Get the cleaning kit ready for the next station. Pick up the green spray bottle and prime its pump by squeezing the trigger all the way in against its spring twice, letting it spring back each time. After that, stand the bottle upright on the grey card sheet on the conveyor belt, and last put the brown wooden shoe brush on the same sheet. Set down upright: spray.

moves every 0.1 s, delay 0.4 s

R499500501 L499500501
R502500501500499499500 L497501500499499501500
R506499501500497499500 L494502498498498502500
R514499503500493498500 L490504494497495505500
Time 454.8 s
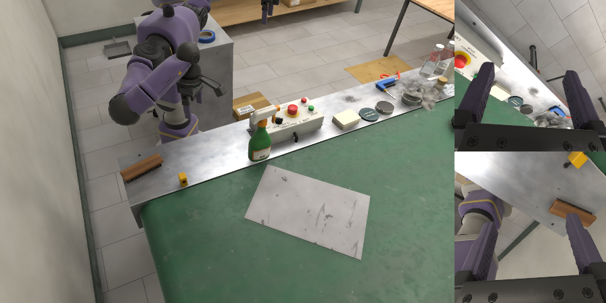C548 R473660438500600500463500407068e430638413 L537642548500600500537500593068e495602586

R523500504500489496500e521500499 L485508490495492508500
R531501505500487494500e522496500 L481511487494490511500
R535501506500485493500e524497501 L478511486493489512500
R537500506500483493500e527496503 L477512485492489512500
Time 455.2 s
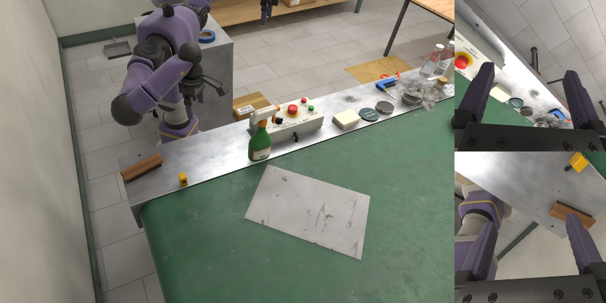C548 R476660438501600500466500406068e432638413 L535643548498600498534503594068e495602586

R538500506500483493500e526494504 L477512485491488513500
R538500506500483493500 L477512485491488513500
R538500506500483492500 L477511484492488513500
R538501506500483492500 L477511484492488513500
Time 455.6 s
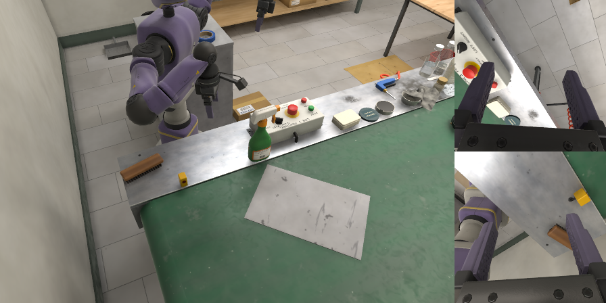C548 R492661440510600502490503400068e445637413 L526649540481597486516518597068e495604588

R538500506500483493500 L477511484492488513500
R535500506500484493500 L478510485492489512500
R532500506500486493500 L480509486492490511500
R524500505500489494500 L484507489494492509500
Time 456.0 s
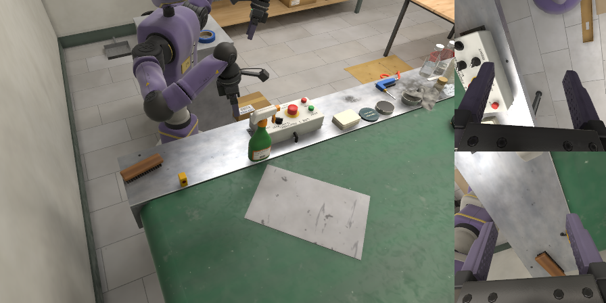C548 R507661443517598505513503401068e453637415 L518653534468590471496529596068e496608590

R515500503499493496500 L489504493496494506500
R508500501499496498500 L493502497
L497500499499499501500
hold
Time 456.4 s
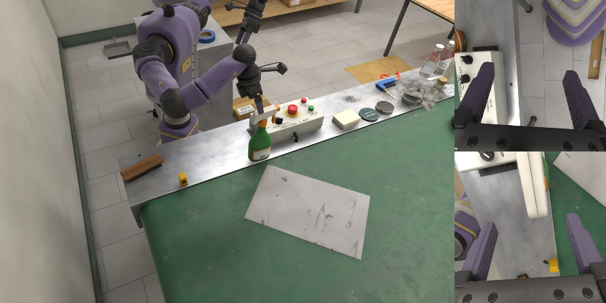C548 R524661446524596511537501407068e465638420 L509658527459579455474537589068e496614594

hold
hold
hold
R498499500 L497499501
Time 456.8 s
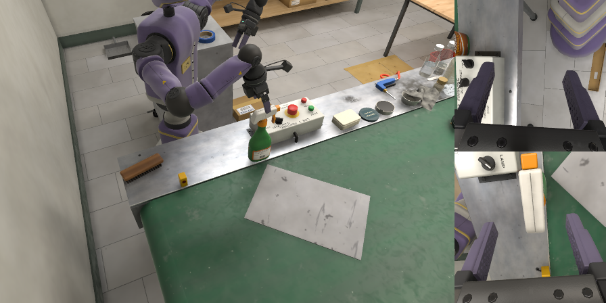C548 R526661446526596511540500409068e466638421 L508659526458577452470538588068e496616595

R497499500
R497499500 L497499501
hold
L498500501
hold
R499500500501500499484
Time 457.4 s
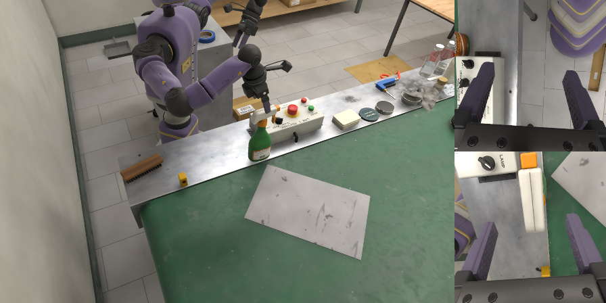C548 R526661446526596511540500409068e466638421 L507659526458577452470538588068e496616595

R499503500501500498500 L498499500499498501500
R501507500501501497500 L498499500498496503500
R503513501502501494500 L498499499496494506500
R505519501503501492500 L498499499494492509500
R504521501504502492500 L498498499493490511500
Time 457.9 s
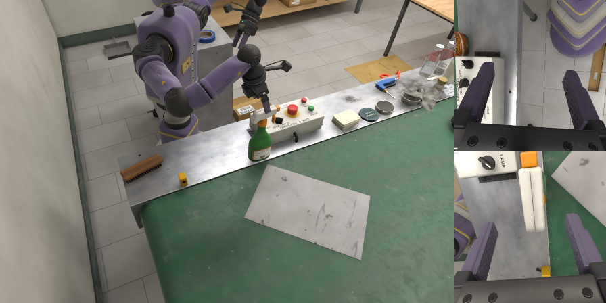C548 R526661446526596512540500408064e466638420 L507659526458577452470538588068e496616595

R503520501503502493500 L498498499493489512500
R502514501502501495500 L498498499493489511500e496527508
R501508501501500497460 L498499500494490509500
R499504500501500498460 L497499500496494507500
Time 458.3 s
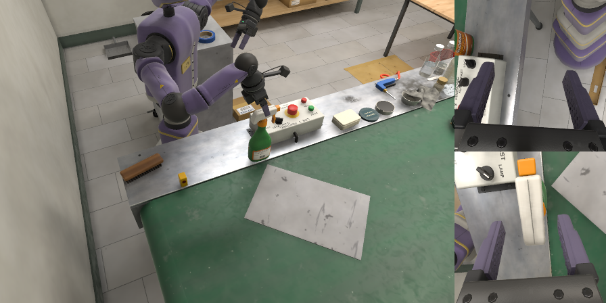C548 R528667446534593514539500408052e463642419 L507659526456570444459540582068e495621598

R498501500500500499460 L497499501498497504500
R498499500500500500500 L497500501499498502500
R499499500500500500462
hold
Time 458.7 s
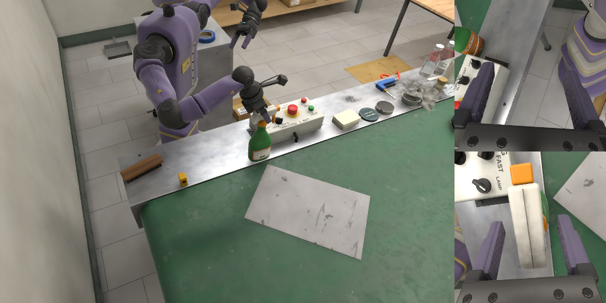C548 R529674446541590517537500407052e459647418 L508658525456555429439539569068e492631602

hold
hold
hold
hold
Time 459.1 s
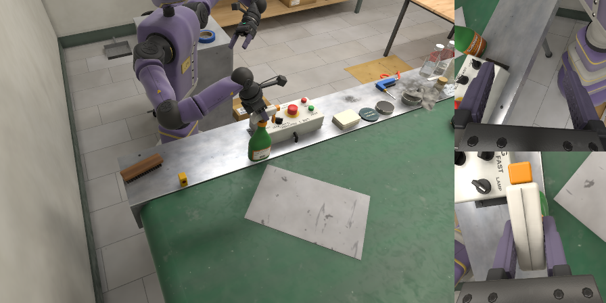C548 R529674446542589517537500407024e459647418 L507658524456552427436538567068e491629602

hold
hold
L497500502
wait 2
R498498500
R497494499 L498499500499500501500
R495487498 L499500498499499503500
R492474497 L499501495498497505500
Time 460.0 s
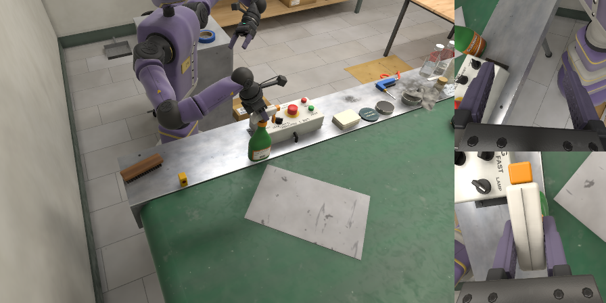C548 R529674446542589517537500407024e459647418 L507658525456552427436538567068e491629602

R489465498500501499500e497483497 L500502492497496507500
R484462507500505499500 L501502490496496509500e510545495
R482465517500509499500 L502502489495495510500
R483478528500513499500 L502503488495495510500
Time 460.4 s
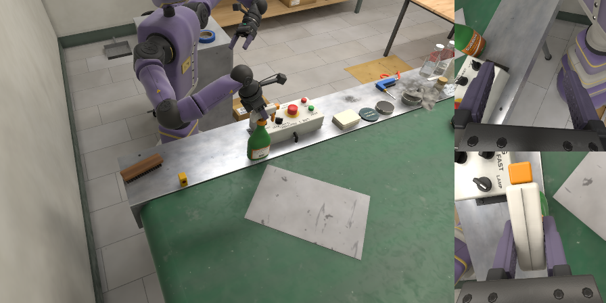C548 R528669445541590517537500407024e459645417 L508658523455549426433537565068e493633602

R485491535500516499500 L502503488496495510500
R485497537501517499500 L503502488496495510500
R484496538501518499500 L503502488495495510500
R484497538500518500500 L502502487495495510500
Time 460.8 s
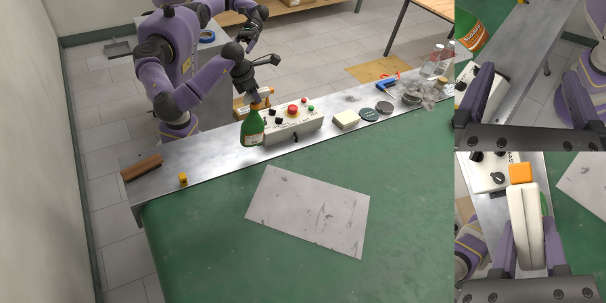C548 R521656452543590511525500403024e459637417 L510660517453537420424530558068e496648599

R485498538500517500500e529483521 L502501486496495510500
R485498538500517499500e527475525 L501501485496495510500
R484498538500517499500e524467530 L499501484495495510500
R485498534500516500500e519466531 L497500482495495510500
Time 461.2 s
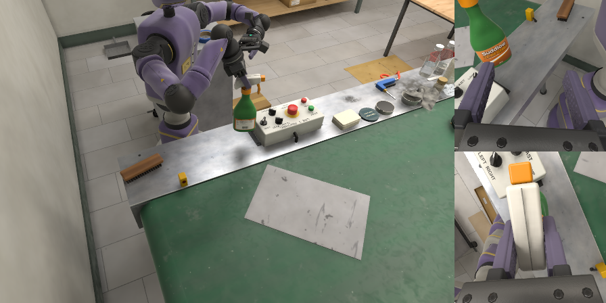C548 R514655468544590499498500400024e469634423 L511661512454524414416521550068e498656596

R486498529500514500500e513469530 L495500481496495510500
R489499521500510499500e507476523 L494499480496495509500
R493499512500506499500e503485515 L493498480496496508500
R496498505 L493498484498497506500
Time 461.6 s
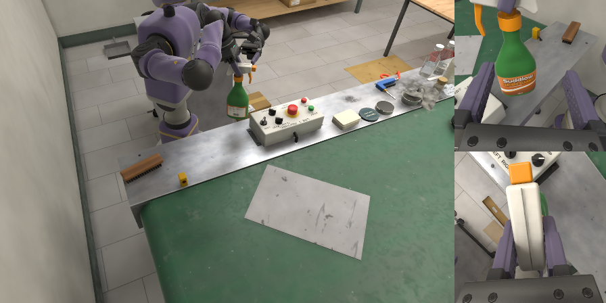C548 R509655483543589489476500403024e478624432 L512661505457512410411512544068e499661593

L495499490499498503500
L497499496499499501500
hold
hold
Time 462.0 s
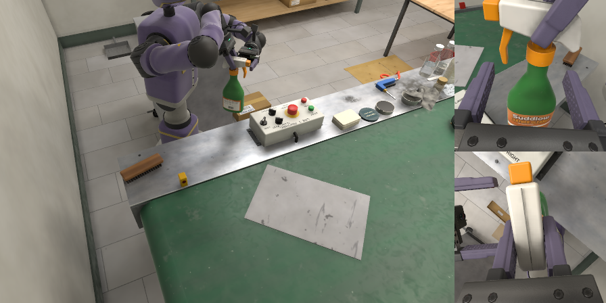C548 R506655490542589483463500407024e482614442 L510661497462501408408502538068e499667589

hold
L498500499
L499500498
hold
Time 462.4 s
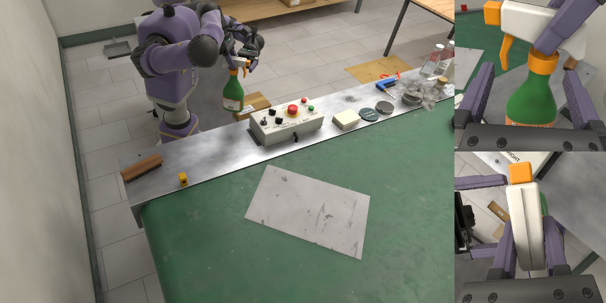C548 R506655491542589483463500407024e482613443 L510661495463500407407500537068e499668588

hold
R498498500
hold
L498499499
L497499497
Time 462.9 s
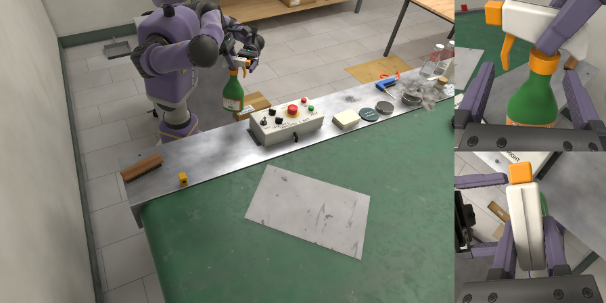C548 R506655491542589483463500407024e482613443 L510661495463500407407500537068e500669587

L497499495
L495499491
L494499488
L493500486
L493500487
L495499490
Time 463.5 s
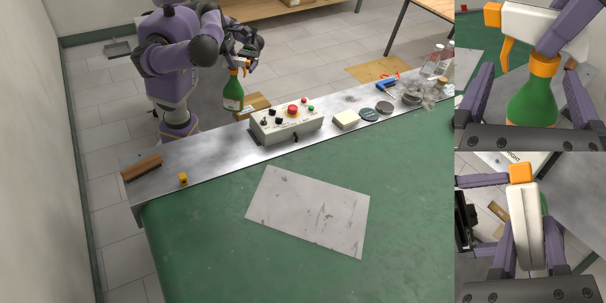C548 R506655491542589483463500407024e482613443 L509661494463500407407500537068e500669587

L496499494500499500472
L496499498
L496499500
L495500501
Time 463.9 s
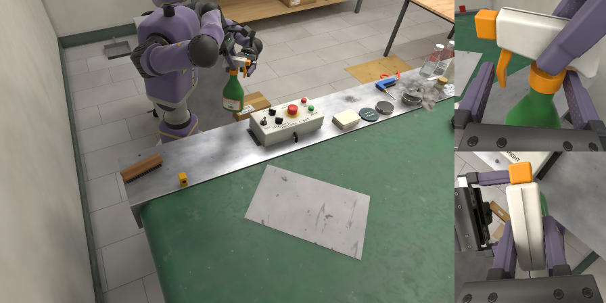C548 R506655491542589483463500407024e482613443 L507661488463500407407500537068e502671583

L497500500500500500500
L497499500
hold
R498498500501500501500
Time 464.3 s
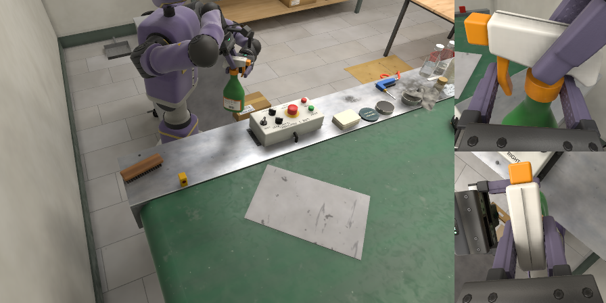C548 R506655491543589483463500407024e482613443 L506661487463500407407500537053e503671582

hold
L498499500500500499515
L500499499
L501500498
L501500498
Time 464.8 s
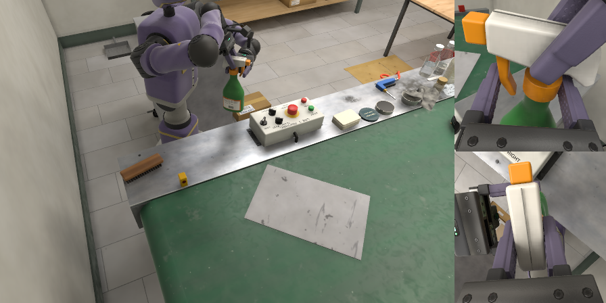C548 R506655491542589484463500407024e482613443 L505661487464500407407499536053e502671583

L502500498
hold
hold
hold
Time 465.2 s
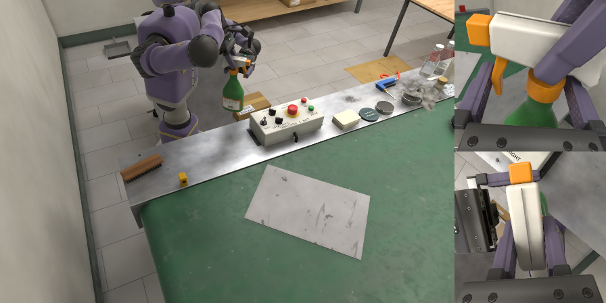C548 R506655491541590484463500407024e482613443 L506661487464500407407499536068e503671582

L497499500500500500472
L495499501
L494499501
R496499500500500501500 L496499501
hold
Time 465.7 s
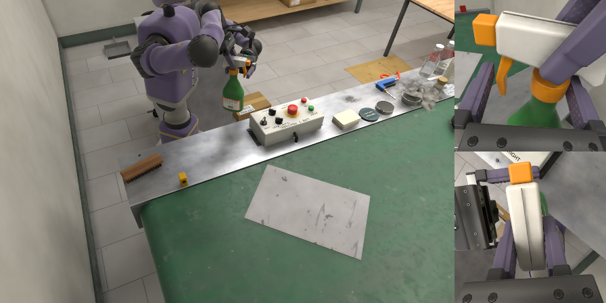C548 R506655491541590484463500407024e482613443 L507661487464500407407500536068e503671582

R498499499
hold
hold
L500499499500500499515
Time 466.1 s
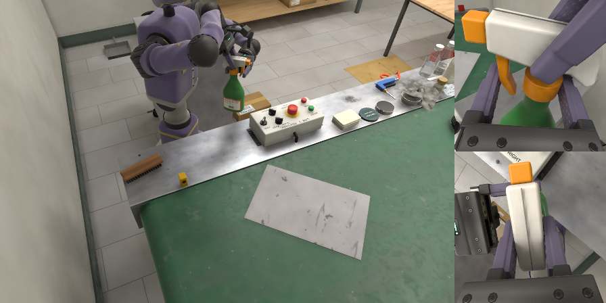C548 R506655491542589484463500407024e482613443 L505661487463500407407499537053e502671583

L501499499
L502499498
L502499499500500499500
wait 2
L500499505
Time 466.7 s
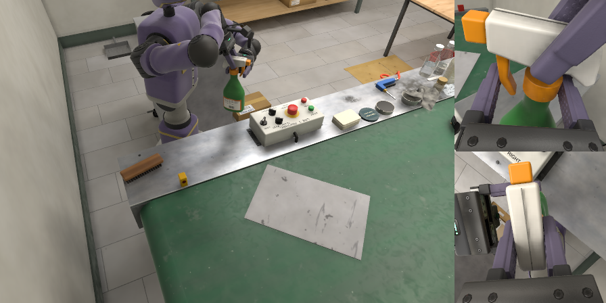C548 R506655491542589484463500407024e482613443 L506661487464500407407499536059e503671582

L503500512
L508500524
R498498499 L512500534
R500498494 L514499538
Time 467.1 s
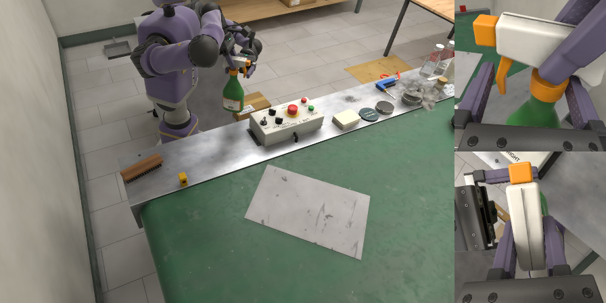C548 R506655491541589483463500407024e482613443 L507661487463500407407500537068e503671583

R502498486 L513499537e486495514
R505498474 L509499527e489503506
R508499464 L504499516e493506501
R510499456 L501499506
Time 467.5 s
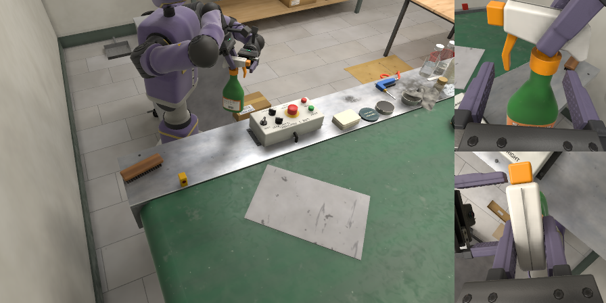C548 R506655490542589484463500407024e482613443 L511661497464500407407500536068e499668589

R511499452 L499500501
R512499450500500500500
R512499450
R512498450
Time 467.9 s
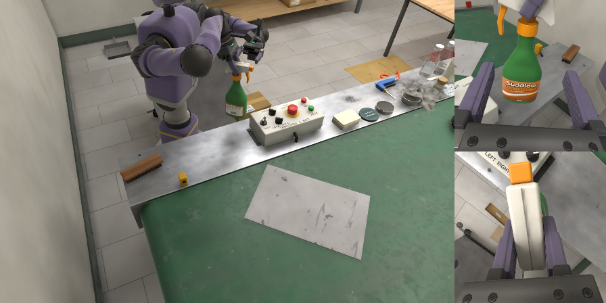C548 R509656480542589484464500407024e476617434 L516661509464500407407500536068e493667593

R512498450500499499500
R512499450
R512499450e486505494
R512498450e490504496
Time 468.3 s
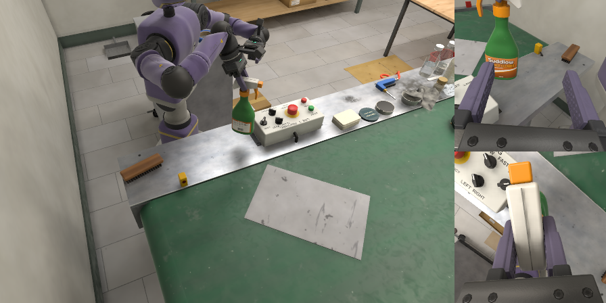C548 R515656459541590484464500407024e464624421 L516661510464500407407500536068e493667593

R512497451e496504498
R513498451500500500500e501503500
R513498451e506501502
R512498451
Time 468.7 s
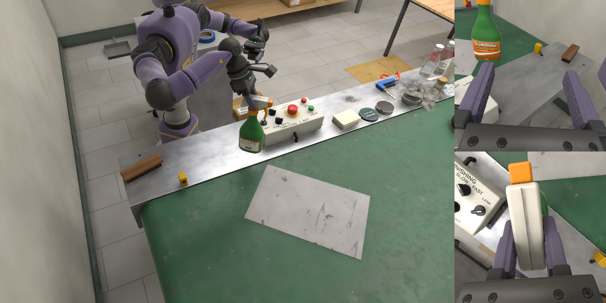C548 R522657434542589485465500406024e453629416 L516661509464500407407500536068e493667593

R512499452499500499500
R512505456
R510511462
R507519472500500500500
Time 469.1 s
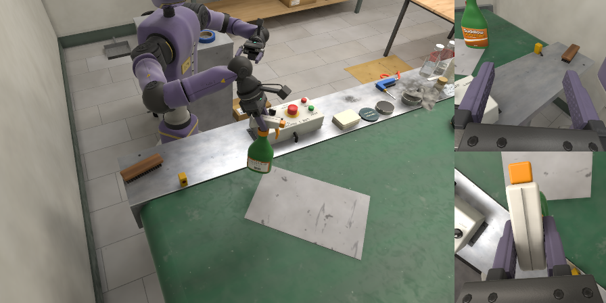C548 R528657412541590485465501406024e455630416 L516661509464500407407500536068e493667593

R504524481
R503525487
R501523492
R500517497
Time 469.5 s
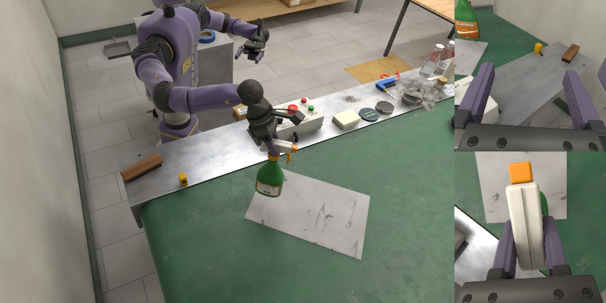C548 R534662393542589485465500406024e462632419 L516661509464500407407500536068e493667593

R499509501
R499502503
R498499504
hold
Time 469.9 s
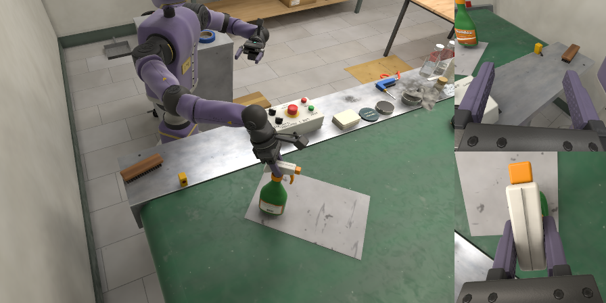C548 R535674386542589485466500406024e465637420 L516661509464500407407500536068e493667594

hold
hold
hold
L499499503
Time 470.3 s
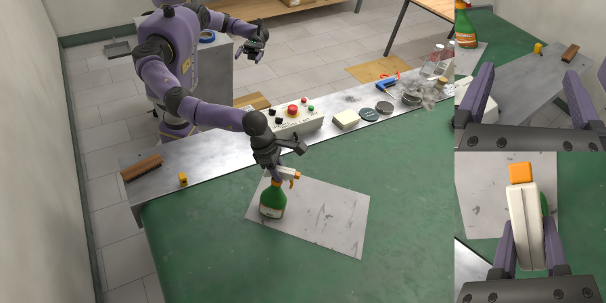C548 R536675386542589484465500406024e465637420 L516661509464500407407500536068e493667593

hold
L499500503
L499500502
hold
hold
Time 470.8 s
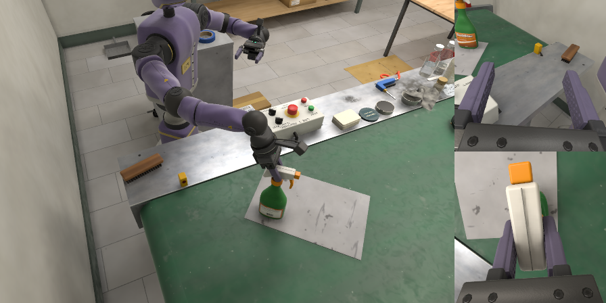C548 R536675386542589484465500406024e466637420 L516661510463500407407500537068e493667594

R498501502500500500540
R498501502500500500540
R498501502501500500540
R499499502501500500531
hold
R497499501
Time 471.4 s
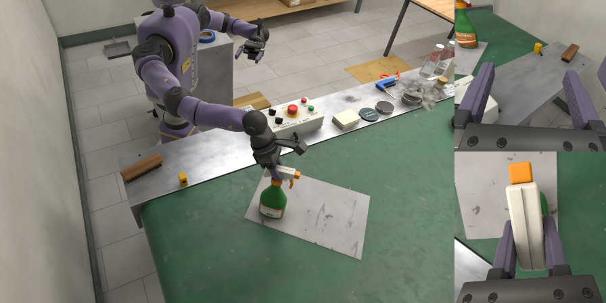C548 R535676386542589484465500406030e466637420 L516661510464500407407500536068e493667594

R496496502
R494491503
R489482505
R483470507
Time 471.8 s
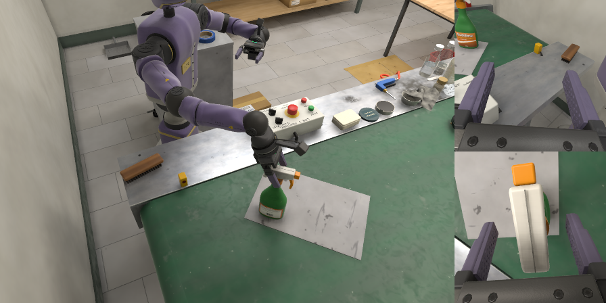C548 R536676386542590485466500406068e466637421 L516661510464500407407500536068e493667594

R473471510500497499500e472488489 Le502500498
R460482513500493499500
R450493516500491500500
R447498517500490500500
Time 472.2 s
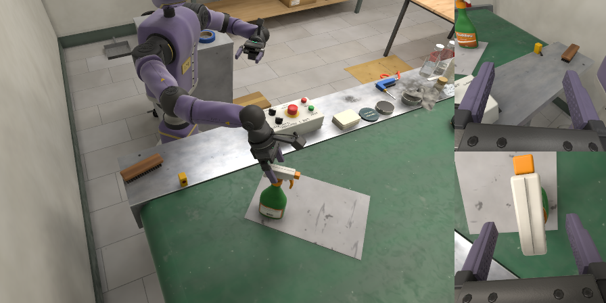C548 R533670387542590485465500406068e463636419 L516661510463500407407500537068e493667594

R448502517501489500500
R449505516501489501500
R449509516501488501500
R449513517501487500500
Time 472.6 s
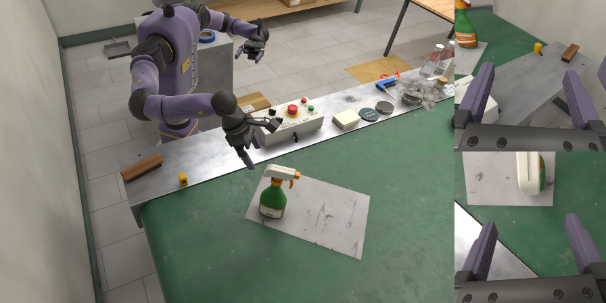C548 R512663394545589489477499403068e438635413 L516661510463500407407500537068e493667594

R450516517501487500500
R451518517501486500500e458506520
R451519516501486501500e460509523
R451519516501486500500
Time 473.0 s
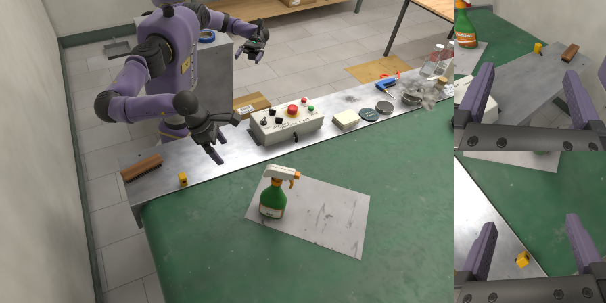C548 R493666399546589496492500400068e421637414 L516661510463500407407500537068e493667593

R451520516501486500500
R451520516500486500500
R451519516500486500500e474507532
R451519516500487500500e478509533 Le500501500
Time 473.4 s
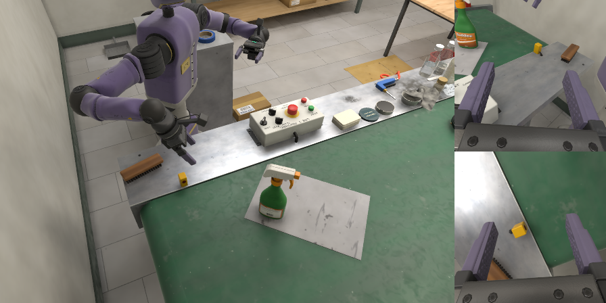C548 R469675407546588507515500401068e396640427 L516661510463500407407500537068e493667593

R451520516500487501500e482509533
R451520516501486501500
R452519516501486500500
R454519516500487500500e492473519
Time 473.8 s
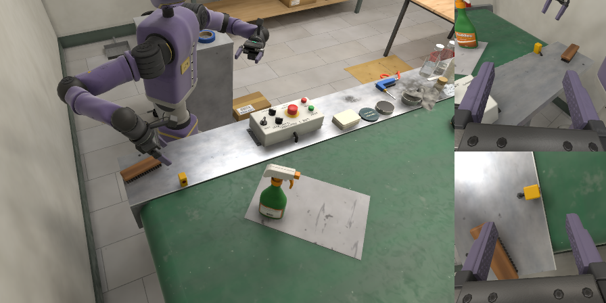C548 R451683412545588515532500405068e387642438 L516661510463500407407500537068e493667593

R458521514500489500500e497453507
R463525510500492501500e501469500
R472526508500495501500e502488497
R483521505e502494495
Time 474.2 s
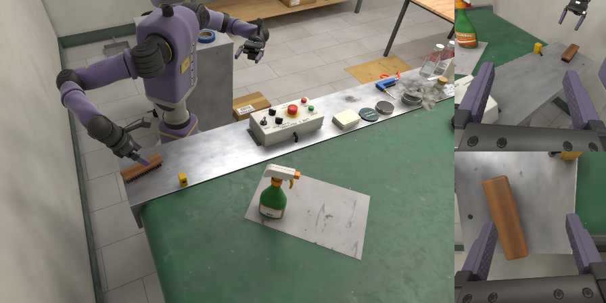C548 R430692419542587524550500414068e380645452 L516661510463500407407500537068e493667593

R491513503e502496495 L499499501
Re501497498
R498501501
hold
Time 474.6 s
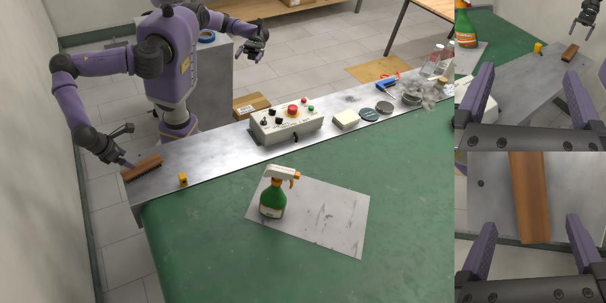C548 R416703423539588529559500419068e379632453 L516661510464500407407500536068e493667593

hold
hold
hold
R501499501
hold
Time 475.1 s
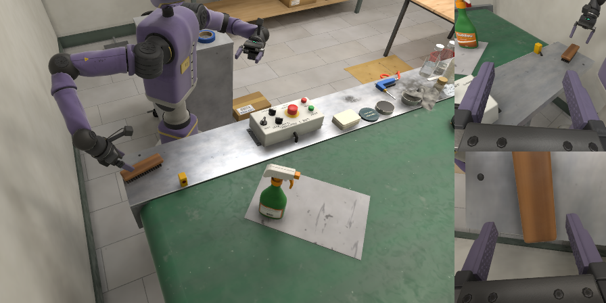C548 R415705423538588529559500419068e380632453 L516661510464500407407500536068e493667593

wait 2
R501503502
R504507502e503497493
R508514503e505499487
R511520505e506501485
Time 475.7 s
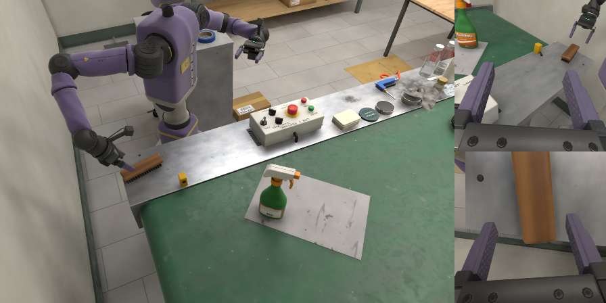C548 R415705423538588529559500419068e380631452 L516661510464500407407500536068e493667593

R511523506e508503482
R509522506499500500500
R506516505
R503510504
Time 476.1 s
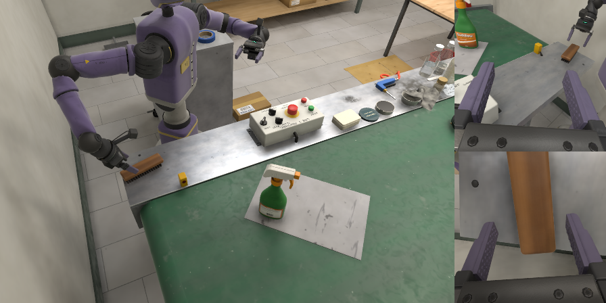C548 R419711425538588529559501419068e382632448 L516661510464500407407500536068e493667593

R501504502
hold
hold
R499500501500500500460
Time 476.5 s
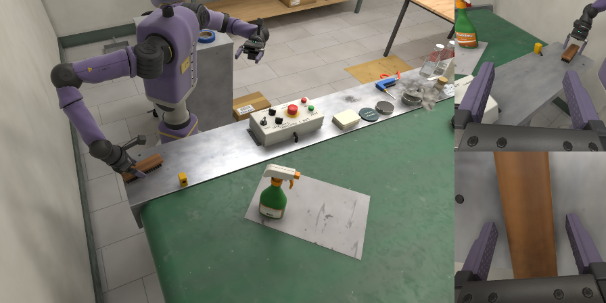C548 R422718426538588528559500419068e383634444 L516661510464500407407500536068e493667593

R499500501500500500460
R500499501500500500460
R500499501500500500460
R499499501500500500490
R499499501500500500490
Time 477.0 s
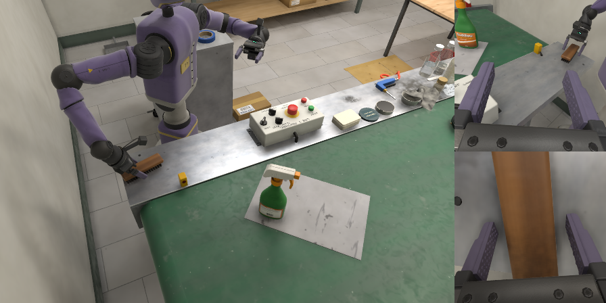C548 R422719427538588528559500419065e384635443 L516661510464500407407500536068e493667593

R499499501500500500490
R500495501
R500489501
R499481501
R500473501
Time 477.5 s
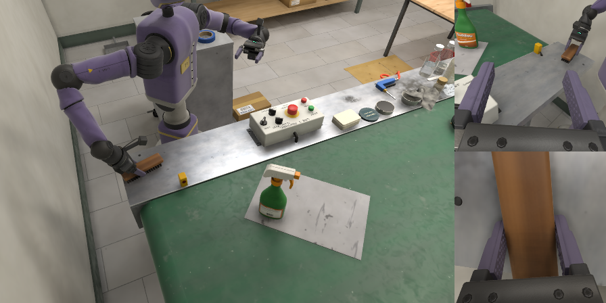C548 R422719427538588528559500419045e384635443 L516661510464500407407500536068e493667593

R504470501500500499500
R508472501
R509480501
R507489500
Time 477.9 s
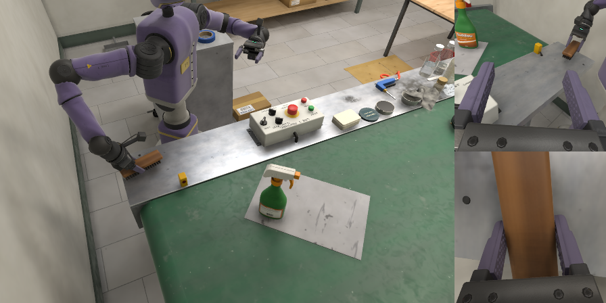C548 R422713427538588528559500419045e383631445 L516661510464500407407500536068e493667593

R503495500
hold
hold
R507499501500502500500
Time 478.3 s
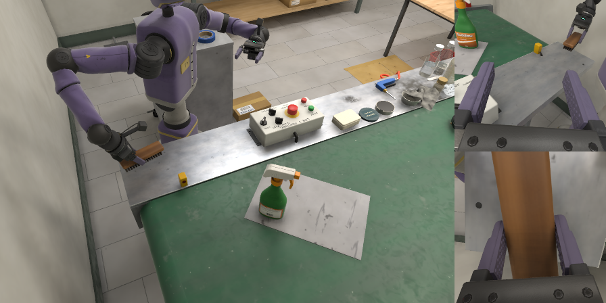C548 R425703427538588528559500419045e383625448 L516661510464500407407500536068e493667593

R516499500500504500500
R527499498500507500500
R536499497500509500500
R545499497500511500500
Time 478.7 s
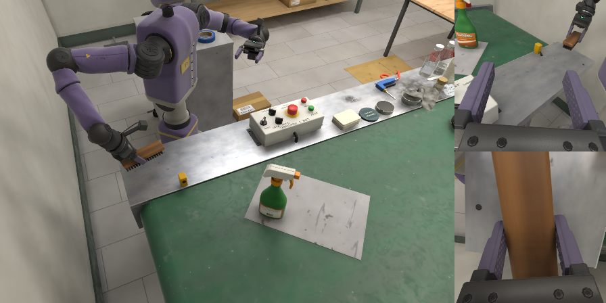C548 R426702426539588528559500419045e383625448 L516661510464500407407500536068e493667593

R550499496499513499500
R552498496499513499500
R553498497500513499500
R554499497500514499500
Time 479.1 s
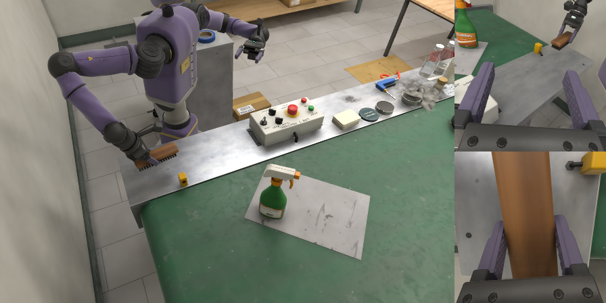C548 R443702425541588523547501412045e389624438 L516661510464500407407500536068e493667593

R554499497500514499500
R553498497500513499500
R553497496499513498500
R553498496499514499500
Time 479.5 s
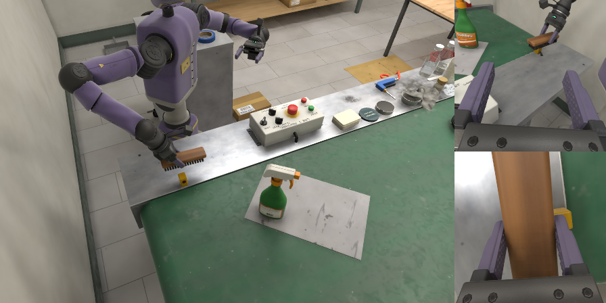C548 R463702423544588515531500405045e398624428 L516661510464500407407500536068e493667593

R553498496499514499500
R553498495499514499500
R552498495499514499500
R552498496499514499500
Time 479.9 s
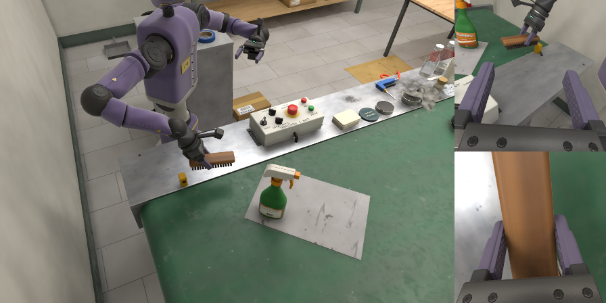C548 R490702421547588505509501400045e416638416 L516661510464500407407500536068e493667593

R552497496499514499500e552520505
R552497496500513499500
R552498495499513500500
R550502496499513500500
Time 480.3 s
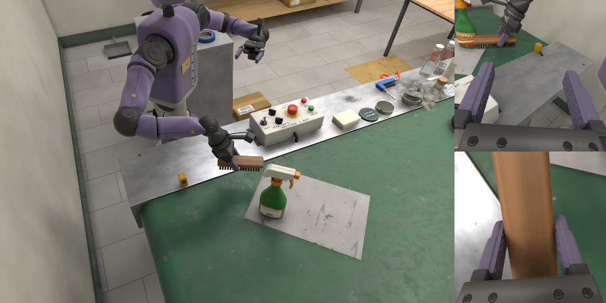C548 R510702420547588496491500400045e430649414 L516661510464500407407500536068e493667594

R547506497499512499500
R537515497499509499500
R526523498499505499500
R516528498
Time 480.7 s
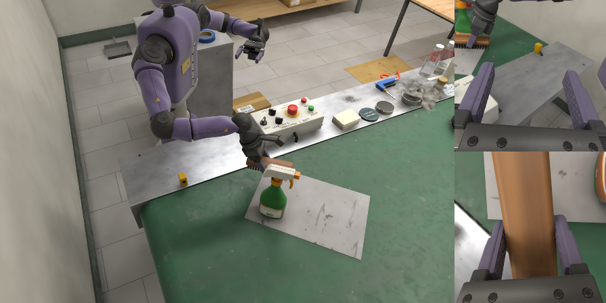C548 R534703418545588487472500404045e453657418 L516661510464500407407500536068e493667594

R510529499
R504522500
R500514500
hold
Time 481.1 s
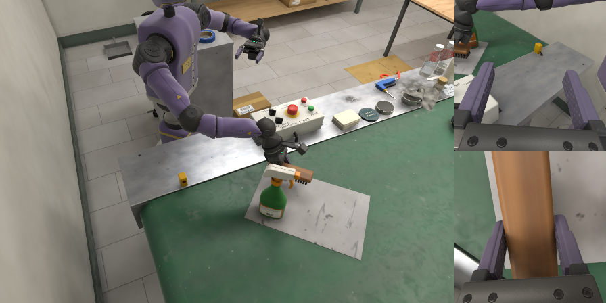C548 R550713417544588482461501408045e473661431 L516661510464500407407500536068e493667594

R497500500
hold
hold
R497500500500500500524
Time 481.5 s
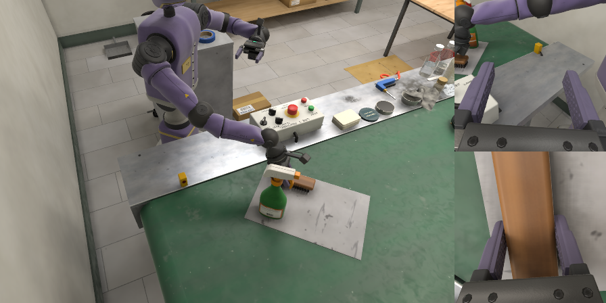C548 R552720416544588482461500408045e477663437 L516661510464500407407500536068e493667594

hold
hold
hold
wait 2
R496496501
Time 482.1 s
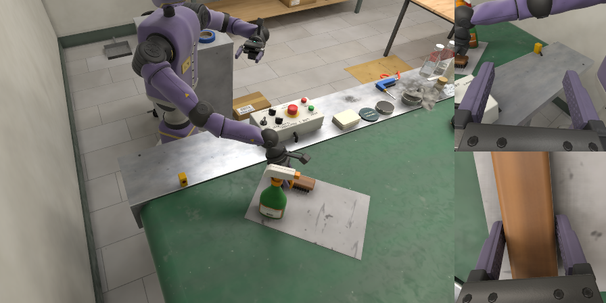C548 R552720416544588482461500408056e478663437 L516661510464500407407500536068e493667594

R494492502
R491486504
R486478505
R481471506
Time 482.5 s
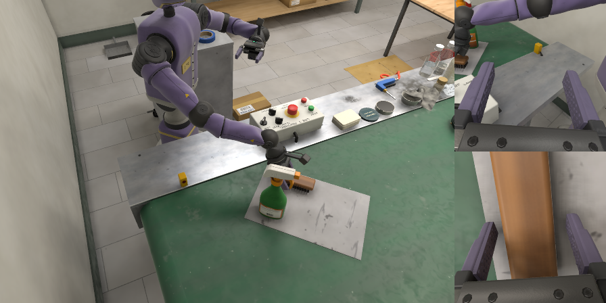C548 R552720416544588482461500408068e478663437 L516661510464500407407500536068e493667594

R475467506e477488477
R472469504
R473474503
R479480502
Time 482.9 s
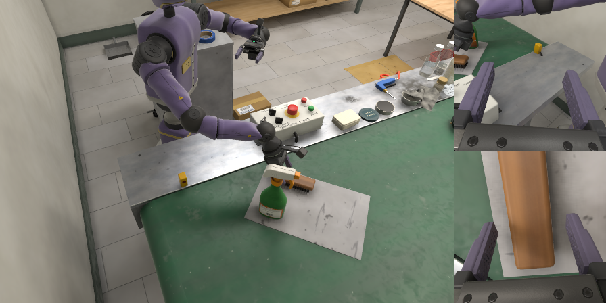C548 R548713418544588481461500408068e472662431 L516661510463500407407500537068e493667594

R486487501
R492493501
hold
hold
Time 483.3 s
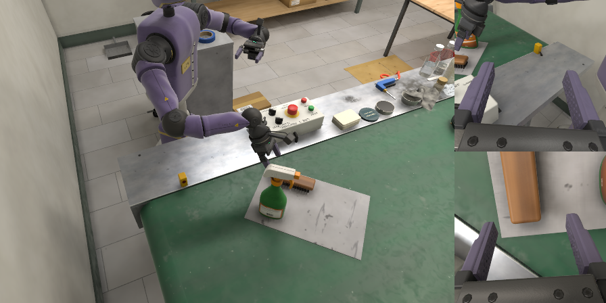C548 R537701419544588481461500408068e461658421 L516661510463500407407500537068e493667594

hold
hold
hold
hold
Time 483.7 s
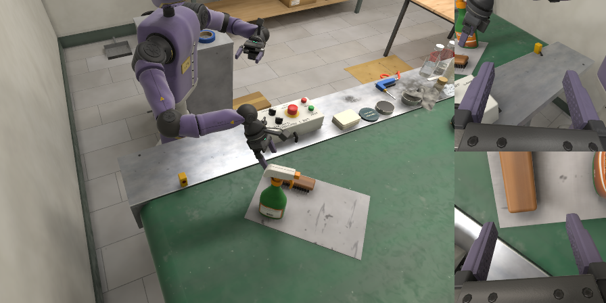C548 R534698420544588482461500408068e457656419 L516661510464500407407500536068e493667594

hold
hold
hold
hold
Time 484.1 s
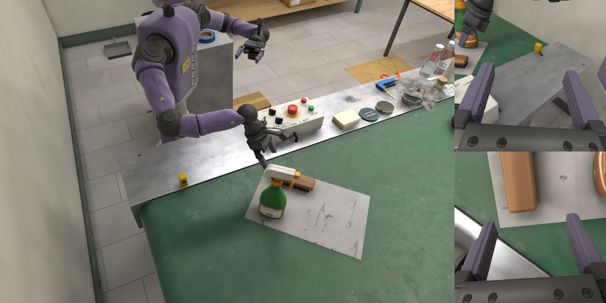C548 R534698420544588482461500408068e457656419 L516661510464500407407500536068e493667594

hold
hold
hold
hold
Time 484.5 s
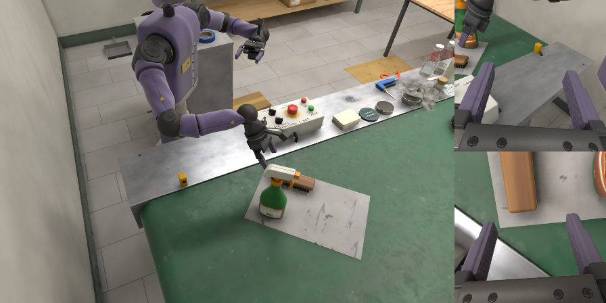C548 R534698420544588482461500408068e457656419 L516661510464500407407500536068e493667594

done
